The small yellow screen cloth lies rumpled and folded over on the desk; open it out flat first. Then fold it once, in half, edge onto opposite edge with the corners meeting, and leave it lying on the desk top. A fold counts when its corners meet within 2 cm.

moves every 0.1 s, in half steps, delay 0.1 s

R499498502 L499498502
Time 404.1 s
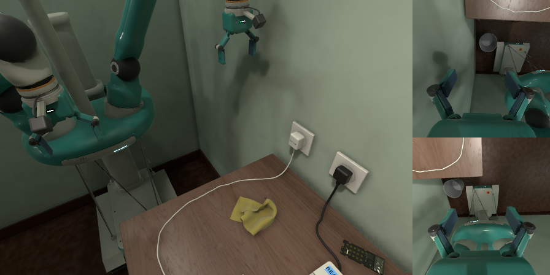C540 R416574342500600500410500455096e352506373 L515561417500600500411500455096e454502456

L499504491500494500500
L499512478498488499500
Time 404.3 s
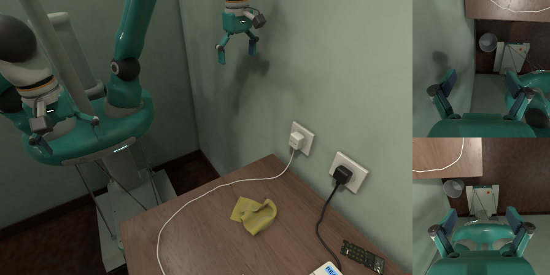C540 R416574342500600500410500455096e352506373 L515562417500600500411500454096e454502456

L498524459497478501500
L497536444497468501500
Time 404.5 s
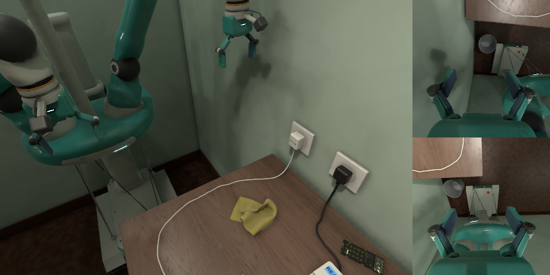C540 R415574342500600500410500455096e352506373 L515565412500600499415499447096e456503454

L498540435496464499500
L499542434496464499500
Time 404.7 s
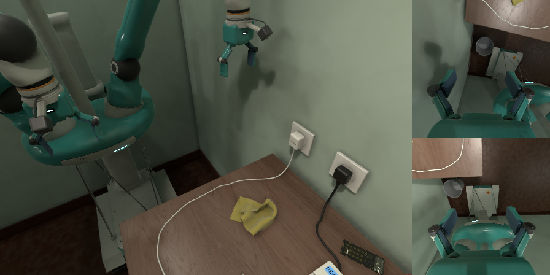C540 R416574342500600500410500455096e352506373 L515569405500600498423499436096e458505450

L499542434496462501500
L499542434496462501500
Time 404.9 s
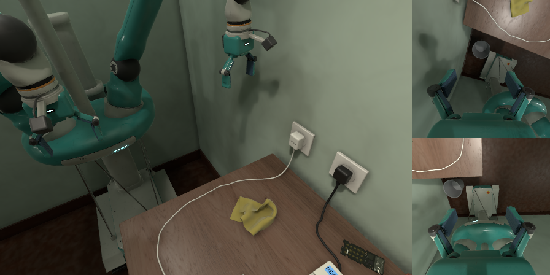C540 R415574342500600500410500455096e352506373 L514574398500600497433498426096e460507446

L499540434496464501500
L499540434494464500500
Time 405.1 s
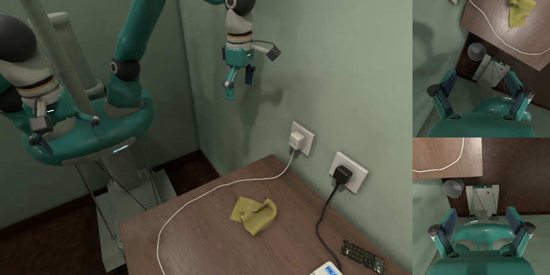C540 R416574342500600500410500455096e352506373 L514579391501600496444497417096e462509442

L499542434494462500500
L499542434496462499500
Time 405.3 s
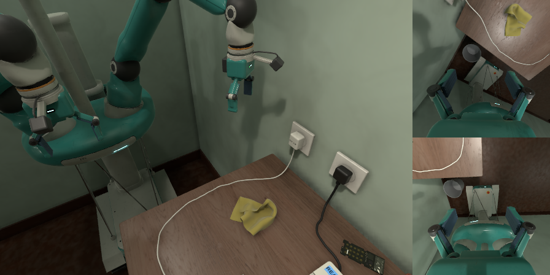C540 R415574342500600500410500455096e352506373 L514584383501600494457495410096e464512437

L499540434496462499500
L499540434496464501500
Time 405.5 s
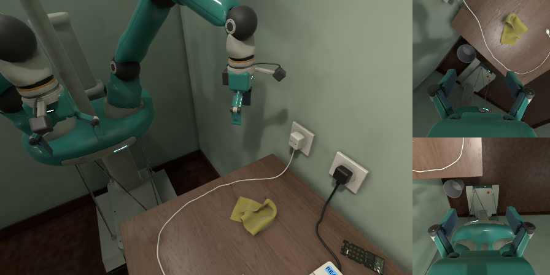C540 R416574342500600500410500455096e352506373 L514589376502600493470494405096e466515432

L499542434496464501500
L499542434494462498500
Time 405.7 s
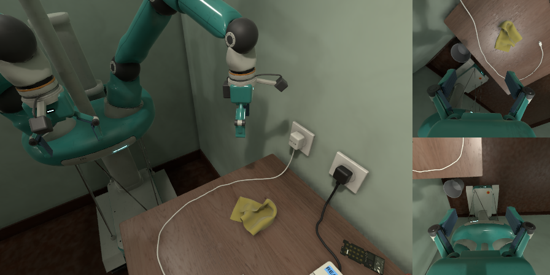C540 R416574342500600500410500455096e352506373 L514594368503600492484493402096e467520426

L498542435494462498500
L496540435496464501500
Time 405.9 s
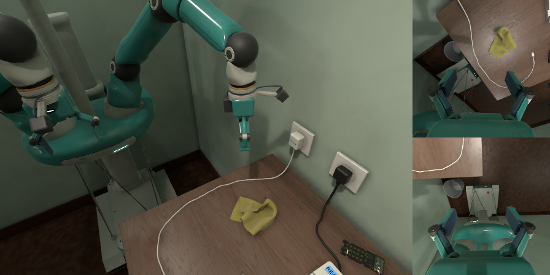C540 R416574342500600500410500455096e352506373 L514598361505600491498491400096e468524421

L499540434496464501500
L499542434496462499500
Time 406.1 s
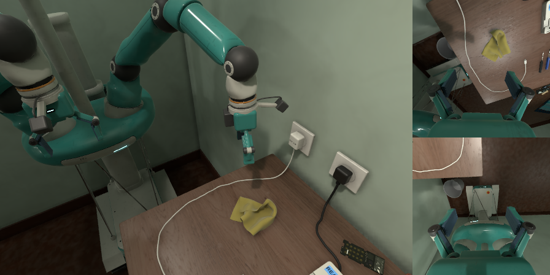C540 R416574342500600500410500455096e352506373 L514603353505599491512490401096e469529415

L498542435496462499500
L499540434494464500500
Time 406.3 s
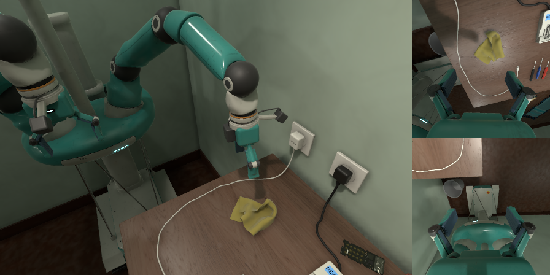C540 R416574342500600500410500455096e352506373 L514608346507599491526490404096e469536409

L500534442494468500500
L499526457496476499500
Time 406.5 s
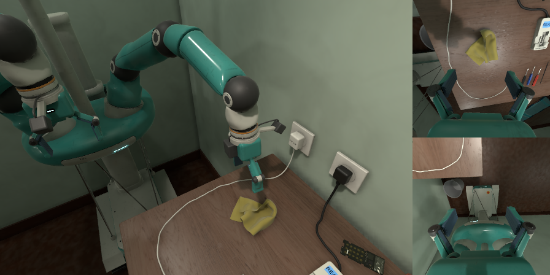C540 R416575342500600500410500455096e352506373 L514612340508599490538488408096e468542403

L499514474498486499500
L499504491498494499500
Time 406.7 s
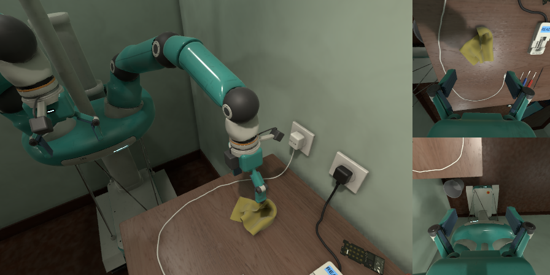C540 R416575342500600500410500455096e352506373 L514615336508599490543487411096e467547400

L500498500
hold
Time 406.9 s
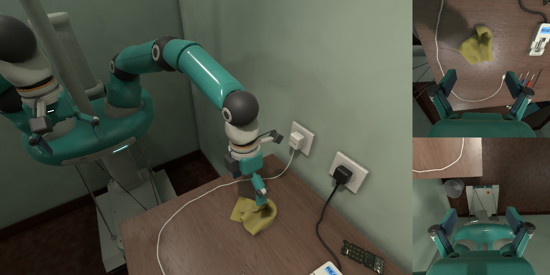C540 R416574342500600500410500455096e352506373 L514615336509599490544487411096e467547400

hold
hold
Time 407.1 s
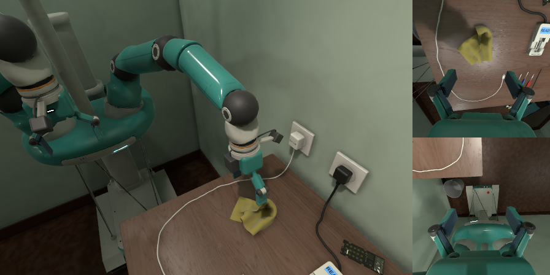C540 R416574342500600500410500455096e352506373 L514615336509599490544487411096e468546400

hold
L499494502
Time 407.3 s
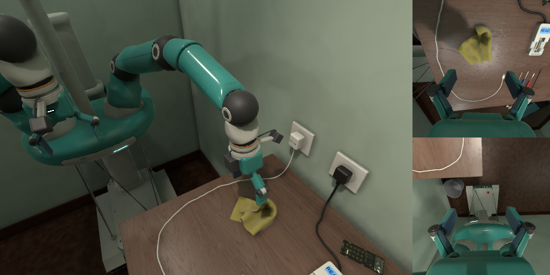C540 R416574342500600500410500455096e352506373 L514615336509599490544487411096e468546400

hold
hold
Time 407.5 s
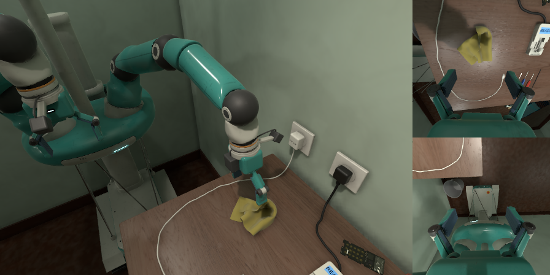C540 R416574342500600500410500455096e352506373 L514614336509599489544487411096e468546401

hold
L507506505500500500491
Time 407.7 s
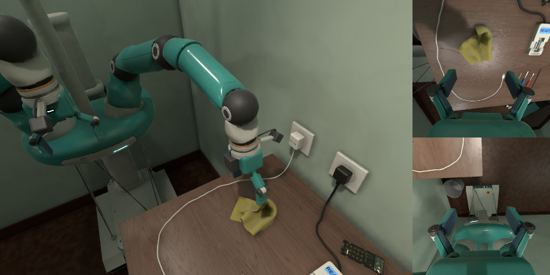C540 R416574342500600500410500455096e352506373 L514614336509599490544487411096e467546401

L514516507499500497473
L523528508497500497500
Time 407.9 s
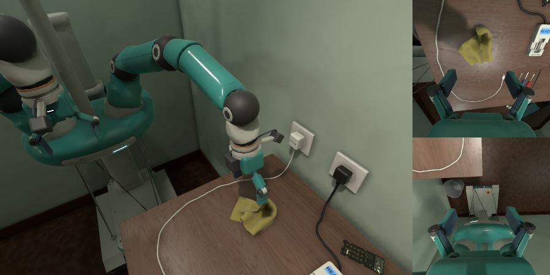C540 R416574342500600500410500455096e352506373 L515616337509599489544486411095e468547401

L526536510497500497460
L529542513497500497464
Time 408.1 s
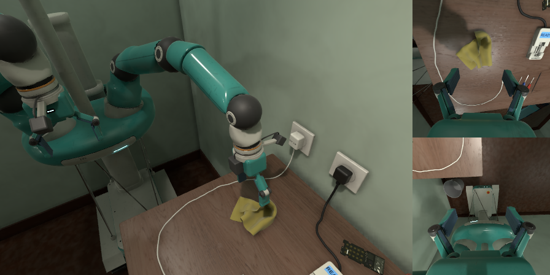C540 R416574342500600500410500455096e352506373 L518621338511599488544485411074e470549401

L532544512498500495460
L530544511496500494500
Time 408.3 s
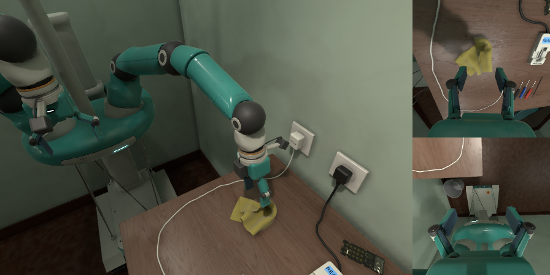C540 R416574342500600500410500455096e352506373 L522626339512598487544483412045e471553402

L526542510496500494485
L518542509
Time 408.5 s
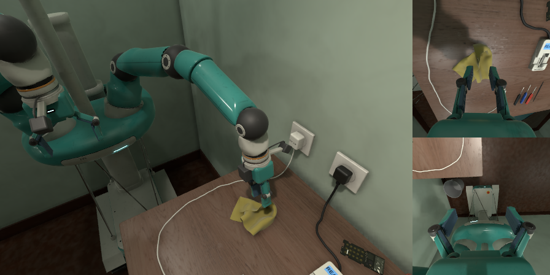C540 R416574342500600500410500455096e352506373 L525631340514598486543481412030e473555402

L509544505
L504536501
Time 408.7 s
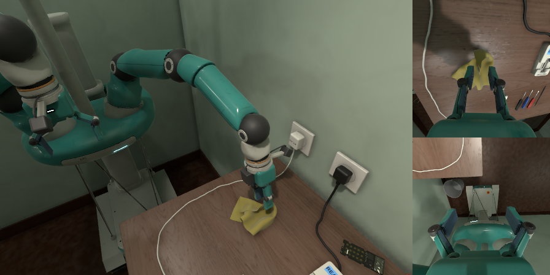C540 R416574342500600500410500455096e352506373 L526636340514598486543481412030e474558402

L502524501
L499510502498500499500
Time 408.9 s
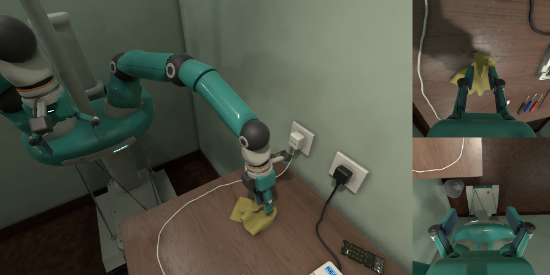C540 R416575342500600500410500455096e352506373 L526639340514598486543481412030e474561402

hold
hold
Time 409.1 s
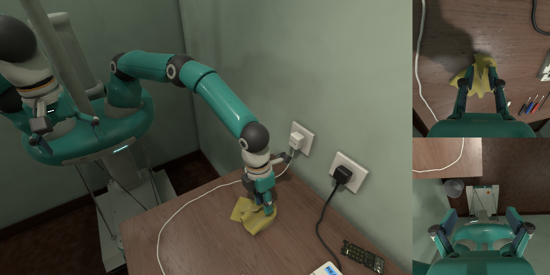C540 R416574342500600500410500455096e352506373 L526640341515598485543480412030e474560402

hold
L500496500500500500470
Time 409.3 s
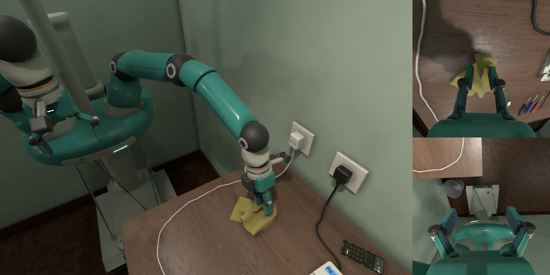C540 R416574342500600500410500455096e352506373 L526640341515598485543480412030e474560402

L500494500
L497486503503506499500
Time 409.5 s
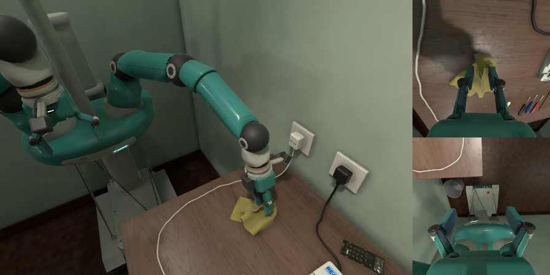C540 R416574342500600500410500455096e352506373 L526639340515598485543480412029e474560402

L495478509504516499500
L493464514506524502500
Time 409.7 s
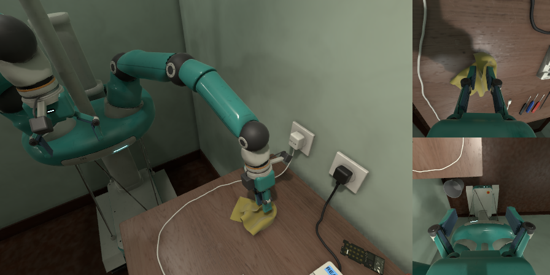C540 R416575342500600500410500455096e352506373 L526637341514598486538481409008e474558402

L491456520509530503500
L493450521511534504500
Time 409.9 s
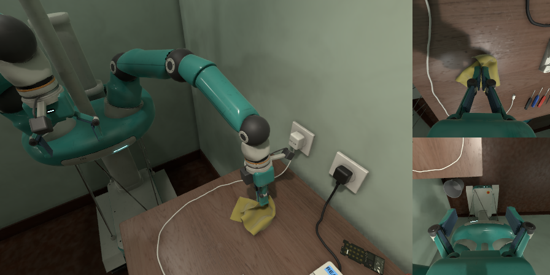C540 R416574342500600500410500455096e352506373 L525633343512599487528485405002e474555404

L493452521511536504500
L493452521509536503500
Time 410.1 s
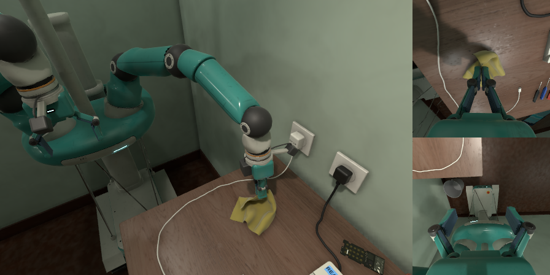C540 R416575342500600500410500455096e352506373 L524628345509599490515489402002e474553404

L490452522509536503500
L490452522509534503500
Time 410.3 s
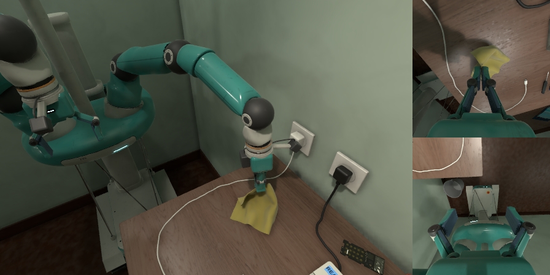C540 R416575342500600500410500455096e352506373 L523623347506600492502492400002e473550405

L490458522509534503500
L492462523506536502500
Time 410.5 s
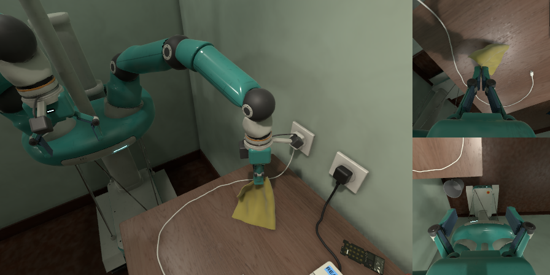C540 R416574342500600500410500455096e352506373 L522618350505600495489496401002e473548406

L492466523504536501500
L491468524504536501500
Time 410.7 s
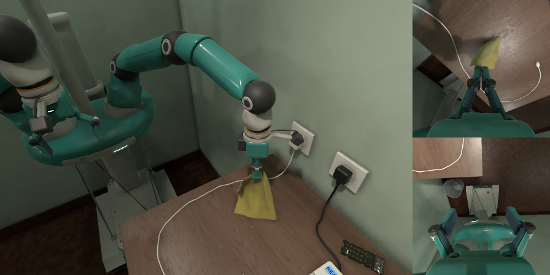C540 R416575342500600500410500455096e352506373 L521615352504600496475497403002e473544408

L489468524504536501500
L491468524504536501500
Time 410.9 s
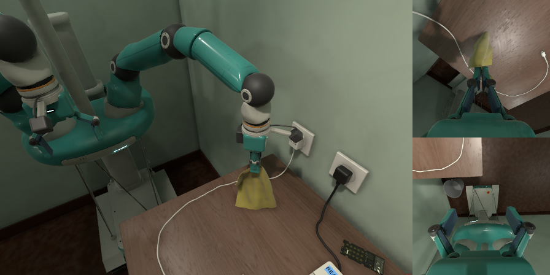C540 R416574342500600500410500455096e352506373 L520612354503600497462498407002e473540410

L491468524504536501500
L491468524504536501500
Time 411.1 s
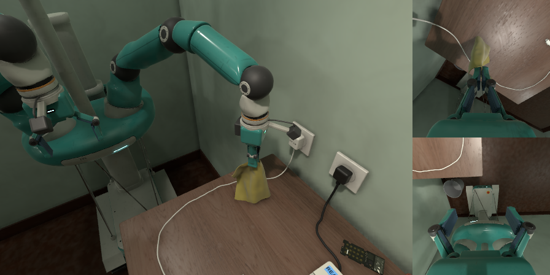C540 R416574342500600500410500455096e352506373 L519609357502600498450499414002e472537412

L492468523504536501500
L491474518504530501500
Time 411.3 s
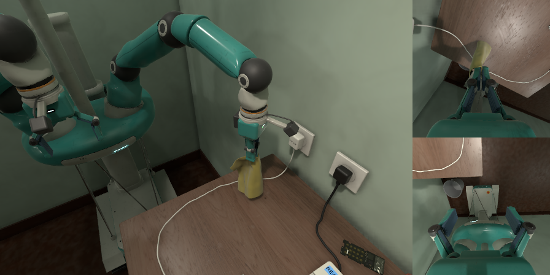C540 R416574342500600500410500455096e352506373 L519605359501600499438500421002e472534414

L493482512503520503500
L497490508502510501500
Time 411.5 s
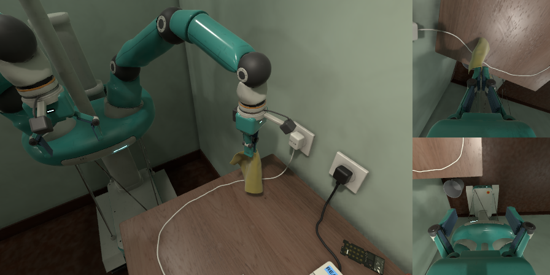C540 R416574342500600500410500455096e352506373 L518603361500600500432500426002e471533415

hold
L499498502500500500500
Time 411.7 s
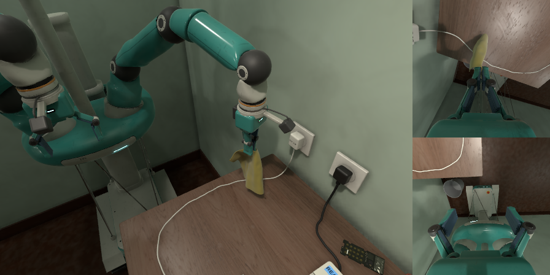C540 R416575342500600500410500455096e352506373 L518603361500600500431500427002e471533415

hold
hold
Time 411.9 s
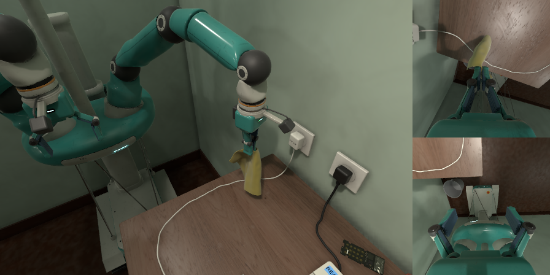C540 R416574342500600500410500455096e352506373 L518603361500600500431500427002e471533415

hold
hold
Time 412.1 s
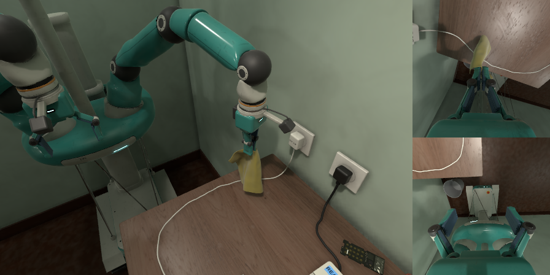C540 R416574342500600500410500455096e352506373 L518603361500600500431500427002e471533415

hold
hold
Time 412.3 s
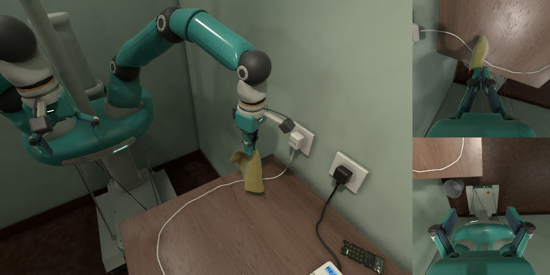C540 R416574342500600500410500455096e352506373 L518603361500600500431500427002e471533415

hold
hold
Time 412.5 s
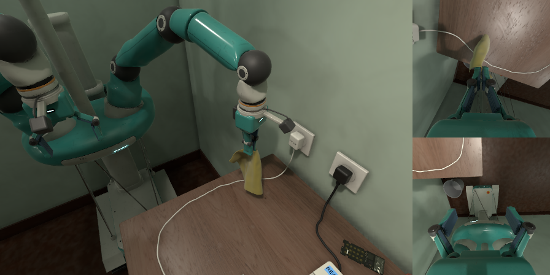C540 R416574342500600500410500455096e352506373 L518603361500600500431500427002e471533415

hold
hold
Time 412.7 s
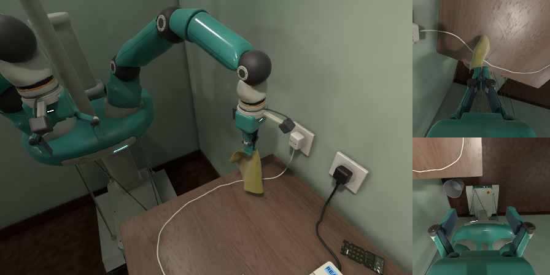C540 R416574342500600500410500455096e352506373 L518603361500600500431500427002e471533415

hold
hold
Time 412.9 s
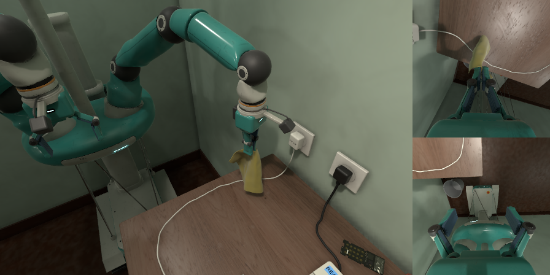C540 R416574342500600500410500455096e352506373 L518603361500600500431500427002e471533415

hold
hold
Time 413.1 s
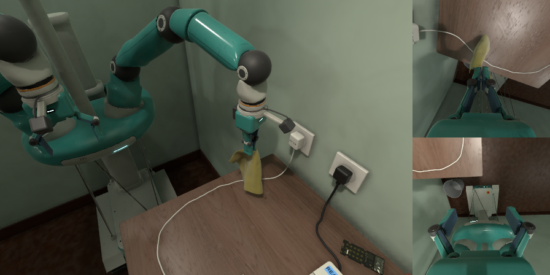C540 R416574342500600500410500455096e352506373 L518603361500600500431500427002e471533415

hold
hold
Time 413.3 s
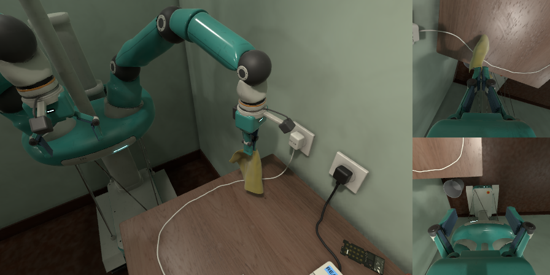C540 R416574342500600500410500455096e352506373 L518603361500600500431500427002e471533415

hold
hold
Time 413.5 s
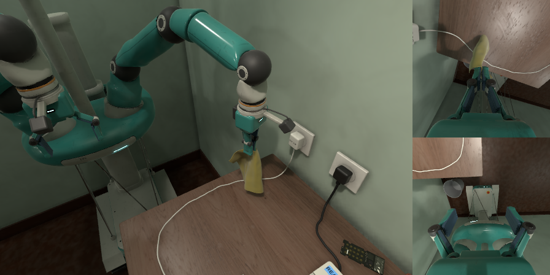C540 R416574342500600500410500455096e352506373 L518603361500600500431500427002e471533415

hold
hold
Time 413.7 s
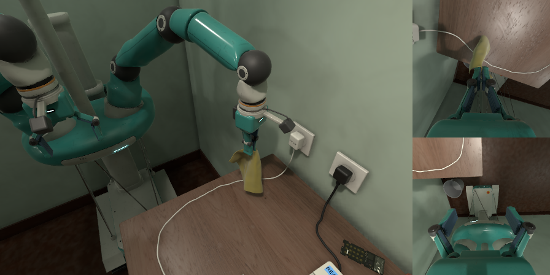C540 R416574342500600500410500455096e352506373 L518603361500600500431500427002e471533415

L491504490
L480514480
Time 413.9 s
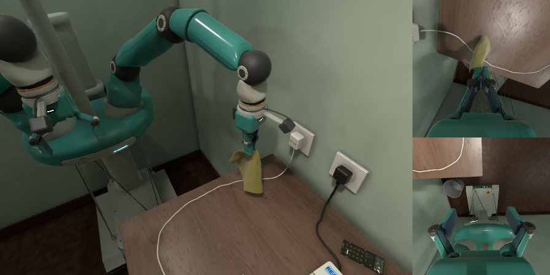C540 R416574342500600500410500455096e352506373 L517604360500600500431500427002e471533414

L465526466
L456536456
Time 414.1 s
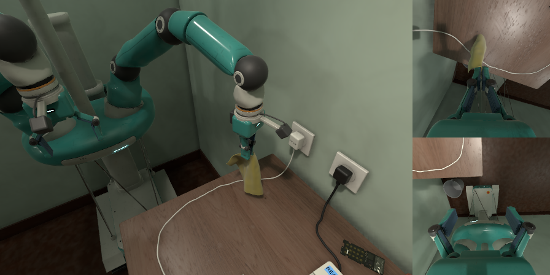C540 R416574342500600500410500455096e352506373 L514607357500600500432500427002e470534412

L453542453
L455546454
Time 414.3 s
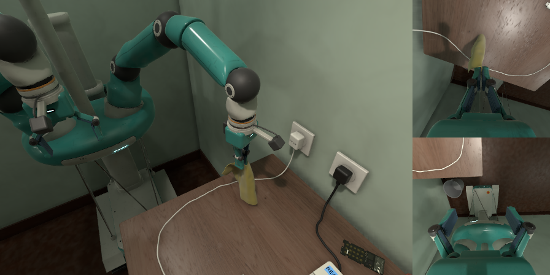C540 R416574342500600500410500455096e352506373 L509612352500600501431501427002e469536409

L457548455497500501500
L458552457
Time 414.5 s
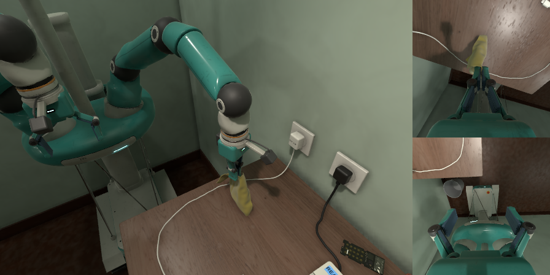C540 R416574342500600500410500455096e352506373 L504617346500600500431500427002e467539405

L458552457
L458552457
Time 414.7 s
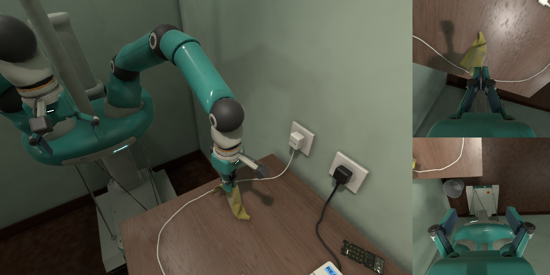C540 R416574342500600500410500455096e352506373 L499624342500600500432500427002e466542401

L458550457
L457550459
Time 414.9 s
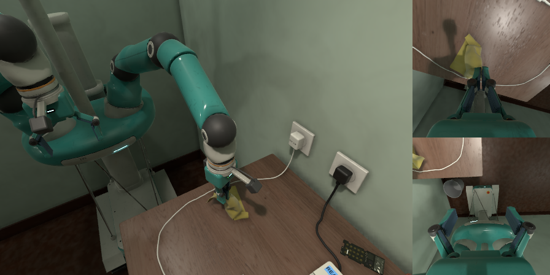C540 R416574342500600500410500455096e352506373 L495630337500600500432500427002e464547397

L458546457
L459542460
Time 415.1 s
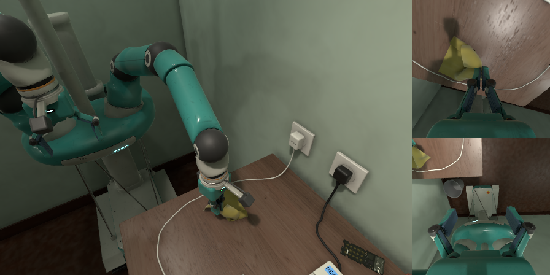C540 R416574342500600500410500455096e352506373 L490635332500600500432500427002e462551393

L464534464
L469526469
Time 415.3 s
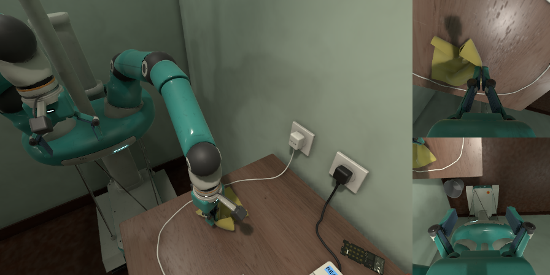C540 R416574342500600500410500455096e352506373 L486639328500600500432500427002e459556390

L477516477
L483510483
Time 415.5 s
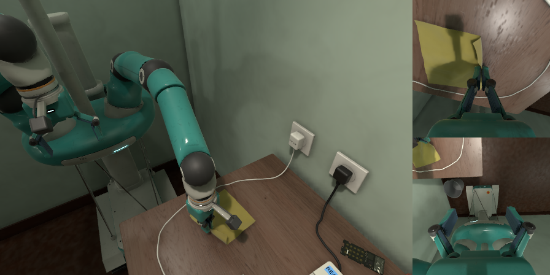C540 R416574342500600500410500455096e352506373 L483642325500600500432500427002e457559388

hold
hold
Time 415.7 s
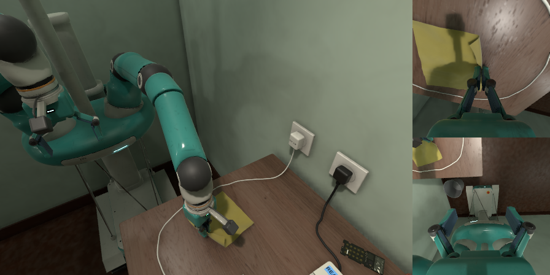C540 R416574342500600500410500455096e352506373 L482643324500600500432500427002e457560387

L499496502
hold
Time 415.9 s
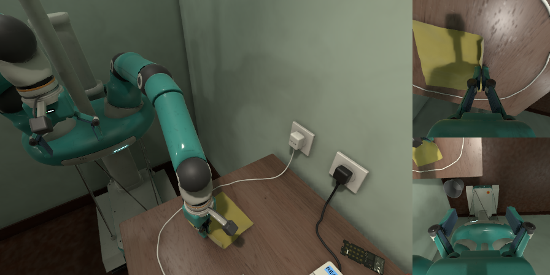C540 R416574342500600500410500455096e352506373 L482642324500600500432499427002e457560387

hold
hold
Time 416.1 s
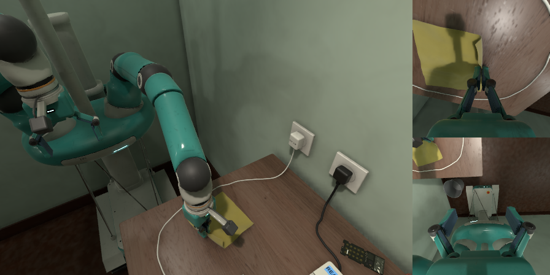C540 R416574342500600500410500455096e352506373 L482642324500600500432499427002e457560387

hold
L500498500500502500524
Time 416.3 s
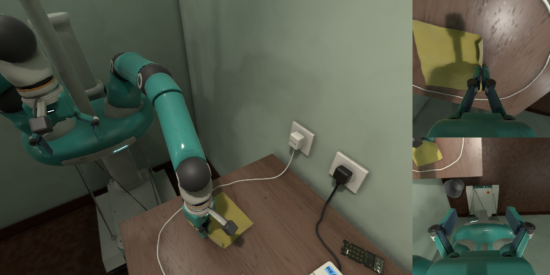C540 R416574342500600500410500455096e352506373 L482642324500600500432499427002e457560387

L500496500501502498525
L499484502
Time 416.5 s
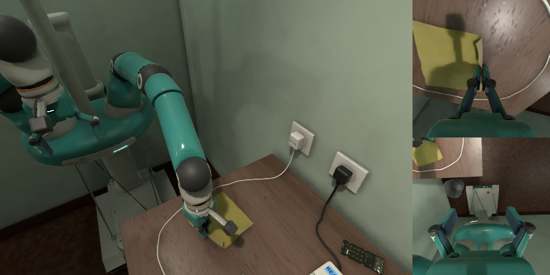C540 R416575342500600500410500455096e352506373 L483642324500600500431500428008e457560387

L501468504500500500529
L505452510500502500500
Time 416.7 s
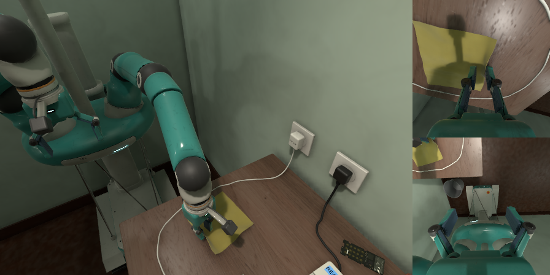C540 R416575342500600500410500455096e352506373 L483639324500600500431500428033e457558387

L508446518502506501521
L513444524500508500500
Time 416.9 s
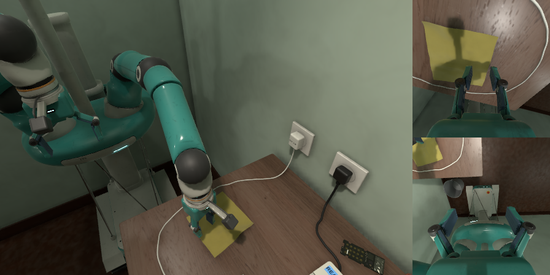C540 R416574342500600500410500455096e352506373 L484634326500600500430500429043e457553389

L515450529500508500529
L518452532500508500500
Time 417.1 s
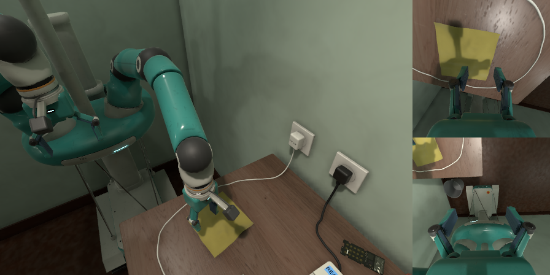C540 R416575342500600500410500455096e352506373 L485628329501600500427500431063e459548392

L517452534502510501525
L517452534502510501500
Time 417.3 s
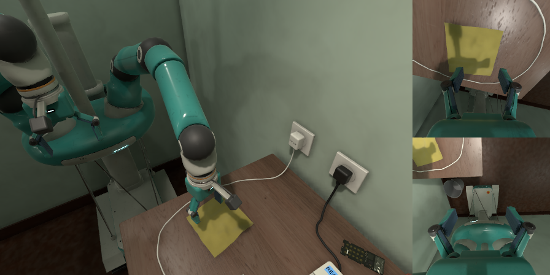C540 R416574342500600500410500455096e352506373 L487624332500600500425500434077e460543395

L516456531500508500519
L513464524500506500500
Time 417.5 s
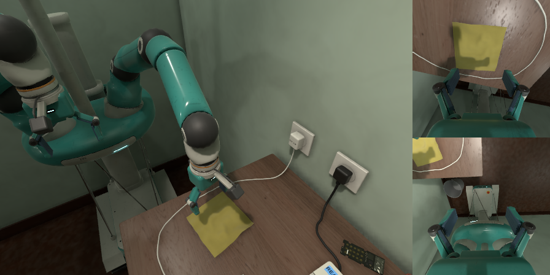C540 R416574342500600500410500455096e352506373 L489619336500600500423500436095e461539398

L509474516
L504486508500502500500
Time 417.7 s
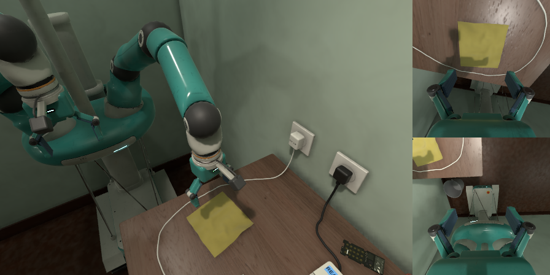C540 R416574342500600500410500455096e352506373 L490616337500600500422500438096e461537400

L501494504
hold
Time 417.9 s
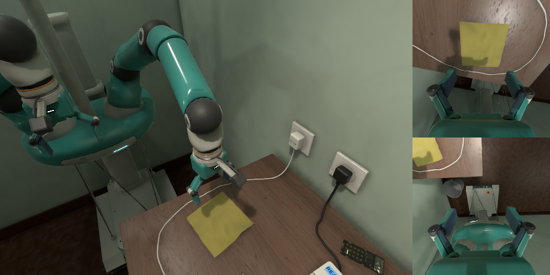C540 R416575342500600500410500455096e352506373 L490616338500600500421500438096e461536400

hold
L494508494502500501491
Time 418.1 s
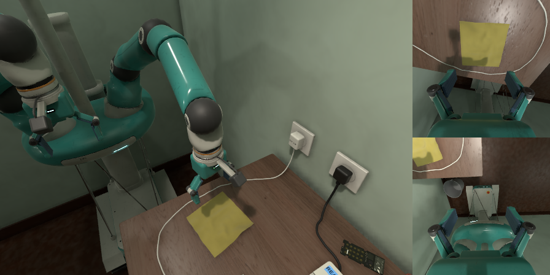C540 R416574342500600500410500455096e352506373 L490616338500600500422500438096e461536400

L488520485502500501473
L481536476
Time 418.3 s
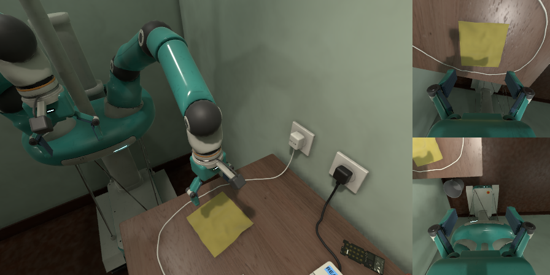C540 R416574342500600500410500455096e352506373 L489618336500600501422500438094e461539398

L475546470498502499460
L472550466498502499465
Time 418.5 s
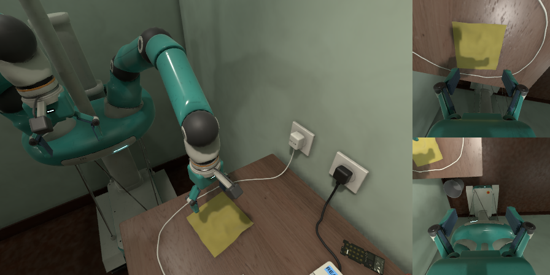C540 R416574342500600500410500455096e352506373 L487624333500600501421500439072e460543395

L474550465500500500460
L474550467
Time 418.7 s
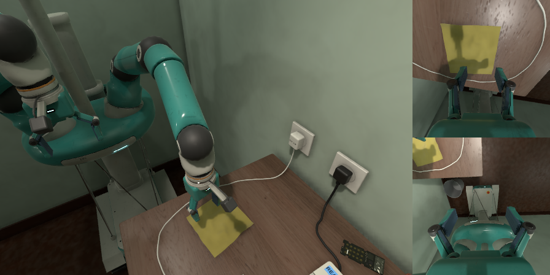C540 R416574342500600500410500455096e352506373 L484629329500600501421500439044e458548392

L475550470500502500482
L481548476498502499500
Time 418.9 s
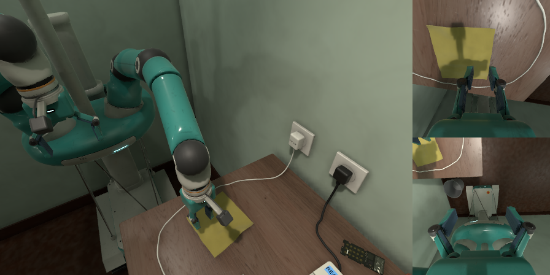C540 R416575342500600500410500455096e352506373 L481635326500600501421501439027e456554388

L488546485
L494538494
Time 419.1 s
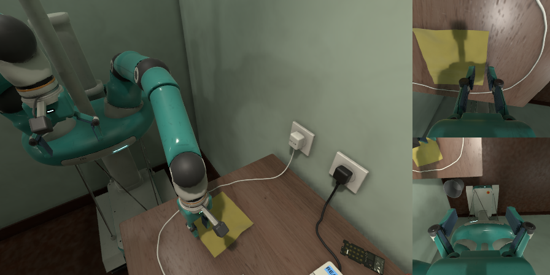C540 R416574342500600500410500455096e352506373 L480641324500600501421500439026e455558387

L498528499
L499516502
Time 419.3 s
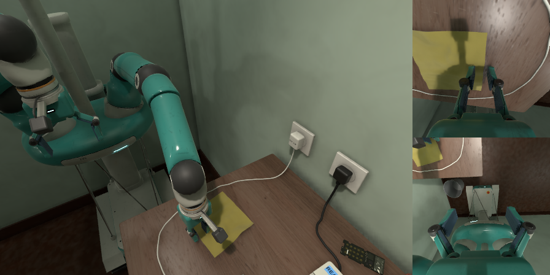C540 R416575342500600500410500455096e352506373 L480644323500600501421500439026e455561386

L499506502
L499502502
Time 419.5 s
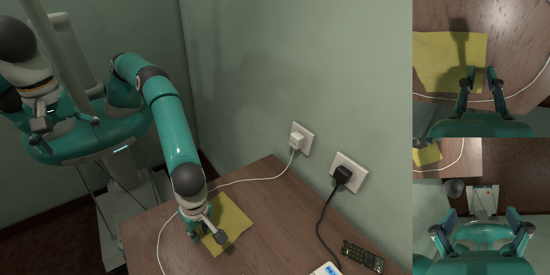C540 R415574342500600500410500455096e352506373 L480645323500600500421500439026e455561386

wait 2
L499502502499500502500
L499502502499500502490
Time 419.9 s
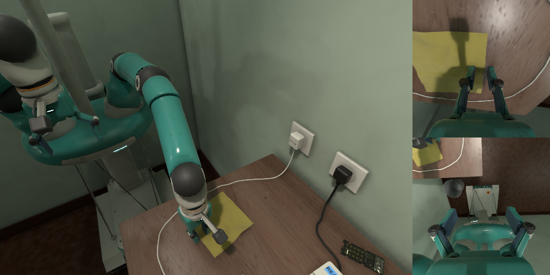C540 R415574342500600500410500455096e352506373 L480645323500600500421500439026e455561386

L502502505
L508502507500500500482
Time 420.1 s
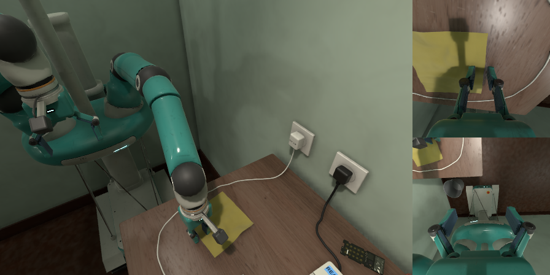C540 R415574342500600500410500455096e352506373 L480645323500600500421500439026e456561386

L509502510
L507502509499500502492
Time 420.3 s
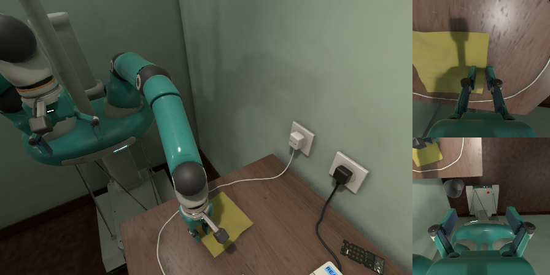C540 R415574342500600500410500455096e352506373 L481645324500600500421500439011e456560387

L506500506499500502495
L506500506
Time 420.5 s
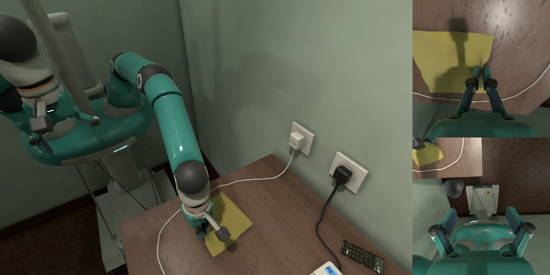C540 R415574342500600500410500455096e352506373 L481645325500600500421500439008e457560387

hold
L503496503
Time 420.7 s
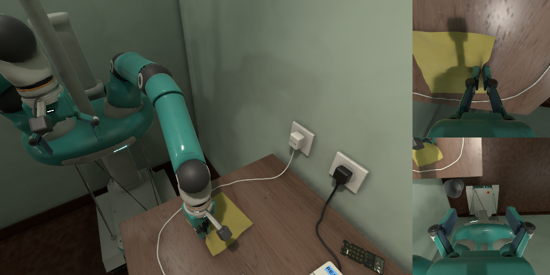C540 R416574342500600500410500455096e352506373 L482645325499600500421499439005e457560387

L503484503
L505468504
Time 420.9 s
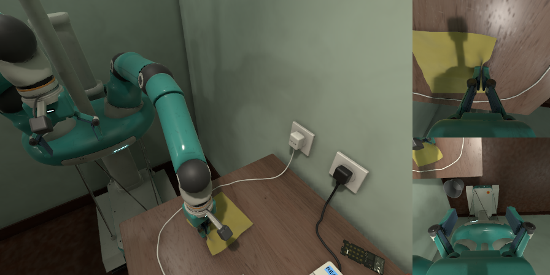C540 R416575342500600500410500455096e352506373 L482645325499600500421499439002e458559388

L511454510
L521446518
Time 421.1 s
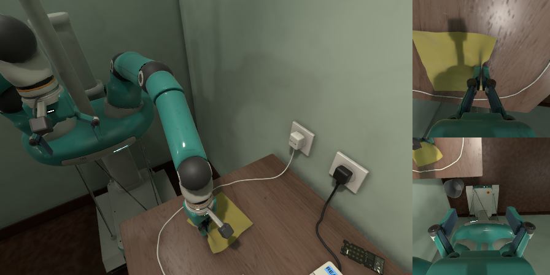C540 R416574342500600500410500455096e352506373 L483641326499600500421499439002e458556389

L533452527
L542464532
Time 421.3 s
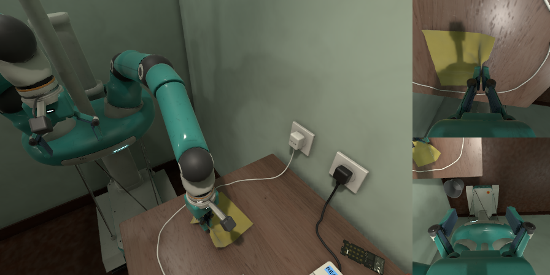C540 R415574342500600500410500455096e352506373 L486635328500600500421499439002e460552391

L548480537
L551496540
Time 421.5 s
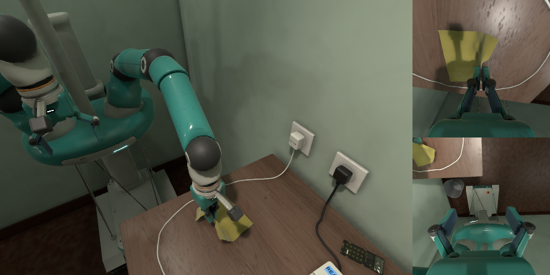C540 R416574342500600500410500455096e352506373 L491632332499600500421499439002e462550394

L548514539
L545524533
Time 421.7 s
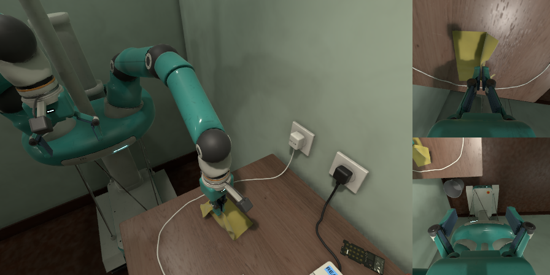C540 R416574342500600500410500455096e352506373 L496633336499600500421499439002e465551396

L535534527
L525538520
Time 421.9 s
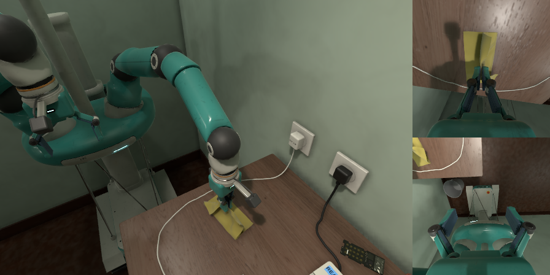C540 R416574342500600500410500455096e352506373 L501636339499600500421499439002e468553398

L514532514
L508518507
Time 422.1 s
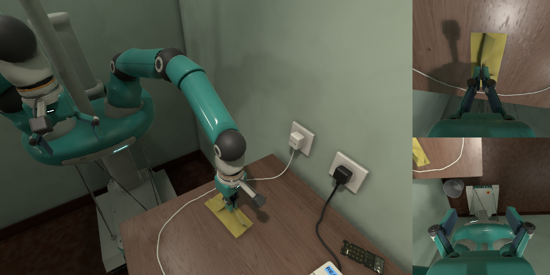C540 R416574342500600500410500455096e352506373 L503641341499600500421499439002e469556398

L503506503
hold
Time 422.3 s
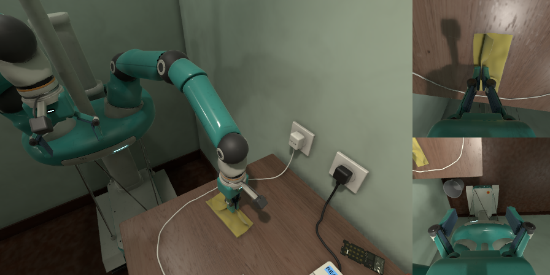C540 R416574342500600500410500455096e352506373 L504643342499600500421499439002e469556398

hold
L497498501500500500521
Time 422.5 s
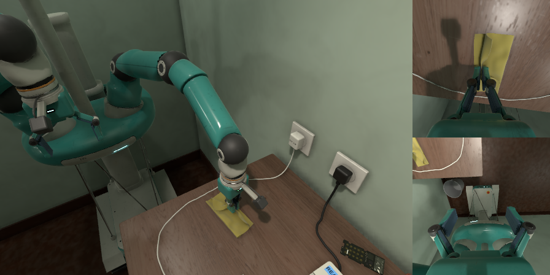C540 R416574342500600500410500455096e352506373 L504643342499600500421499439002e469556398

L498494499501500498500
L498480499
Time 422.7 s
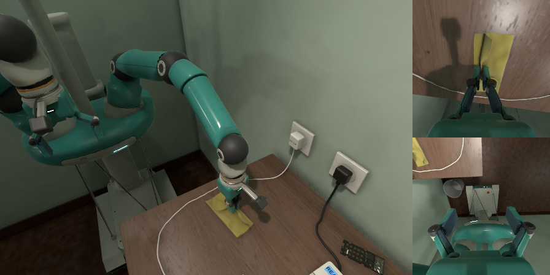C540 R416574342500600500410500455096e352506373 L504643342500600500421500439010e469556398

L497464501500500500524
L495448502
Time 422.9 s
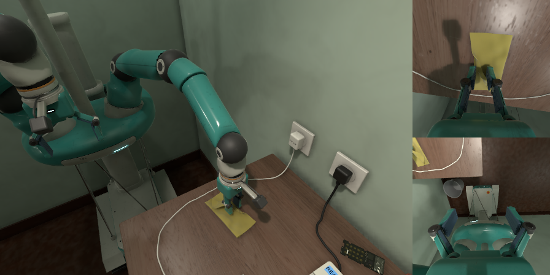C540 R416575342500600500410500455096e352506373 L504639342500600500421500439034e469554398

L493436502500500500518
L489434500
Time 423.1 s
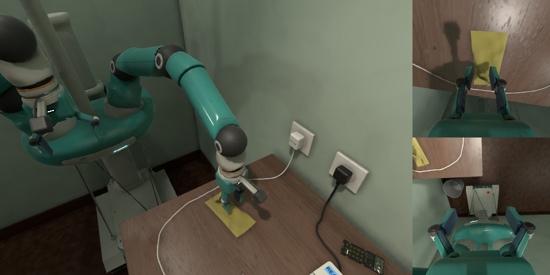C540 R416574342500600500410500455096e352506373 L503633342500600500421500439040e468550399

L485438501500500500531
L485440501
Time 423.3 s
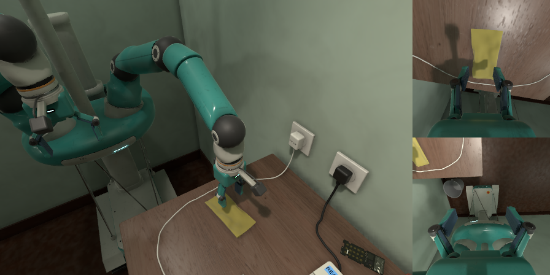C540 R416575342500600500410500455096e352506373 L502626341500600500421500439063e467545401

L485442501502500501525
L485442499
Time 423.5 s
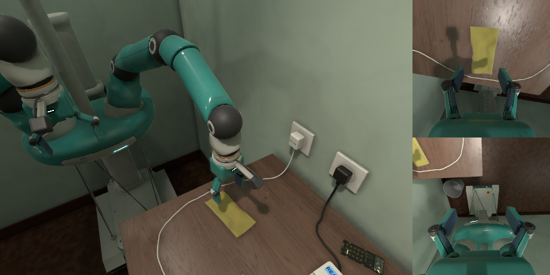C540 R416574342500600500410500455096e352506373 L500620342500600500421500439076e466541401

L487444502500500500520
L489454502
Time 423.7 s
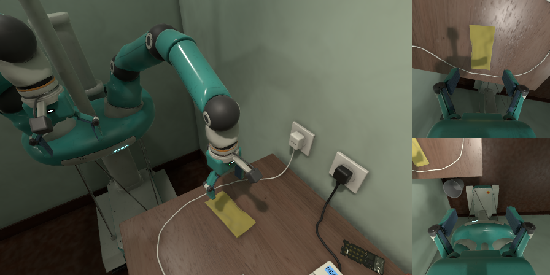C540 R416575342500600500410500455096e352506373 L499614342500600500421501439096e464538402

L491466501
L496482501
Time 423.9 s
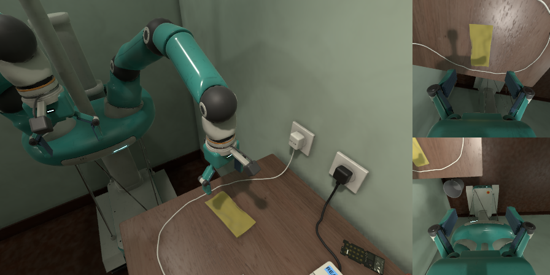C540 R415574342500600500410500455096e352506373 L498610342500600500421500439096e463536403

hold
hold
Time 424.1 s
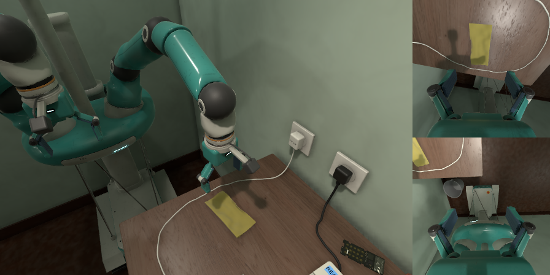C540 R416575342500600500410500455096e352506373 L498610341500600500421500439096e463536403

hold
hold
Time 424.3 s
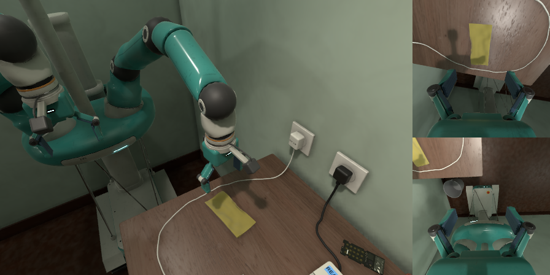C540 R416574342500600500410500455096e352506373 L498610341500600500421500439096e463536403

hold
hold
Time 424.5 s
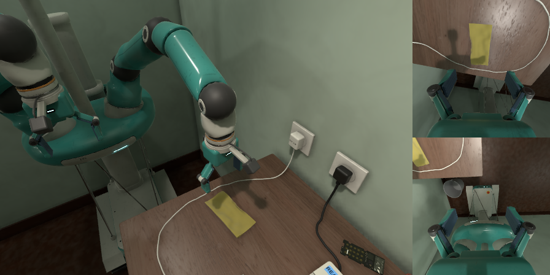C540 R416574342500600500410500455096e352506373 L498610341500600500421500439096e463536403

hold
hold
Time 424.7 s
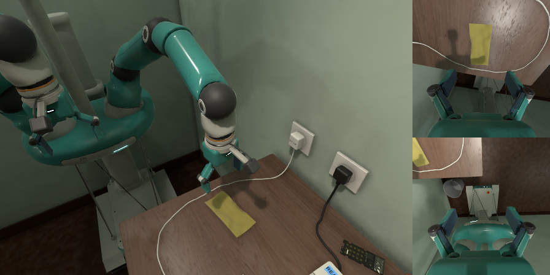C540 R416574342500600500410500455096e352506373 L498610341500600500421500439096e463536403

done
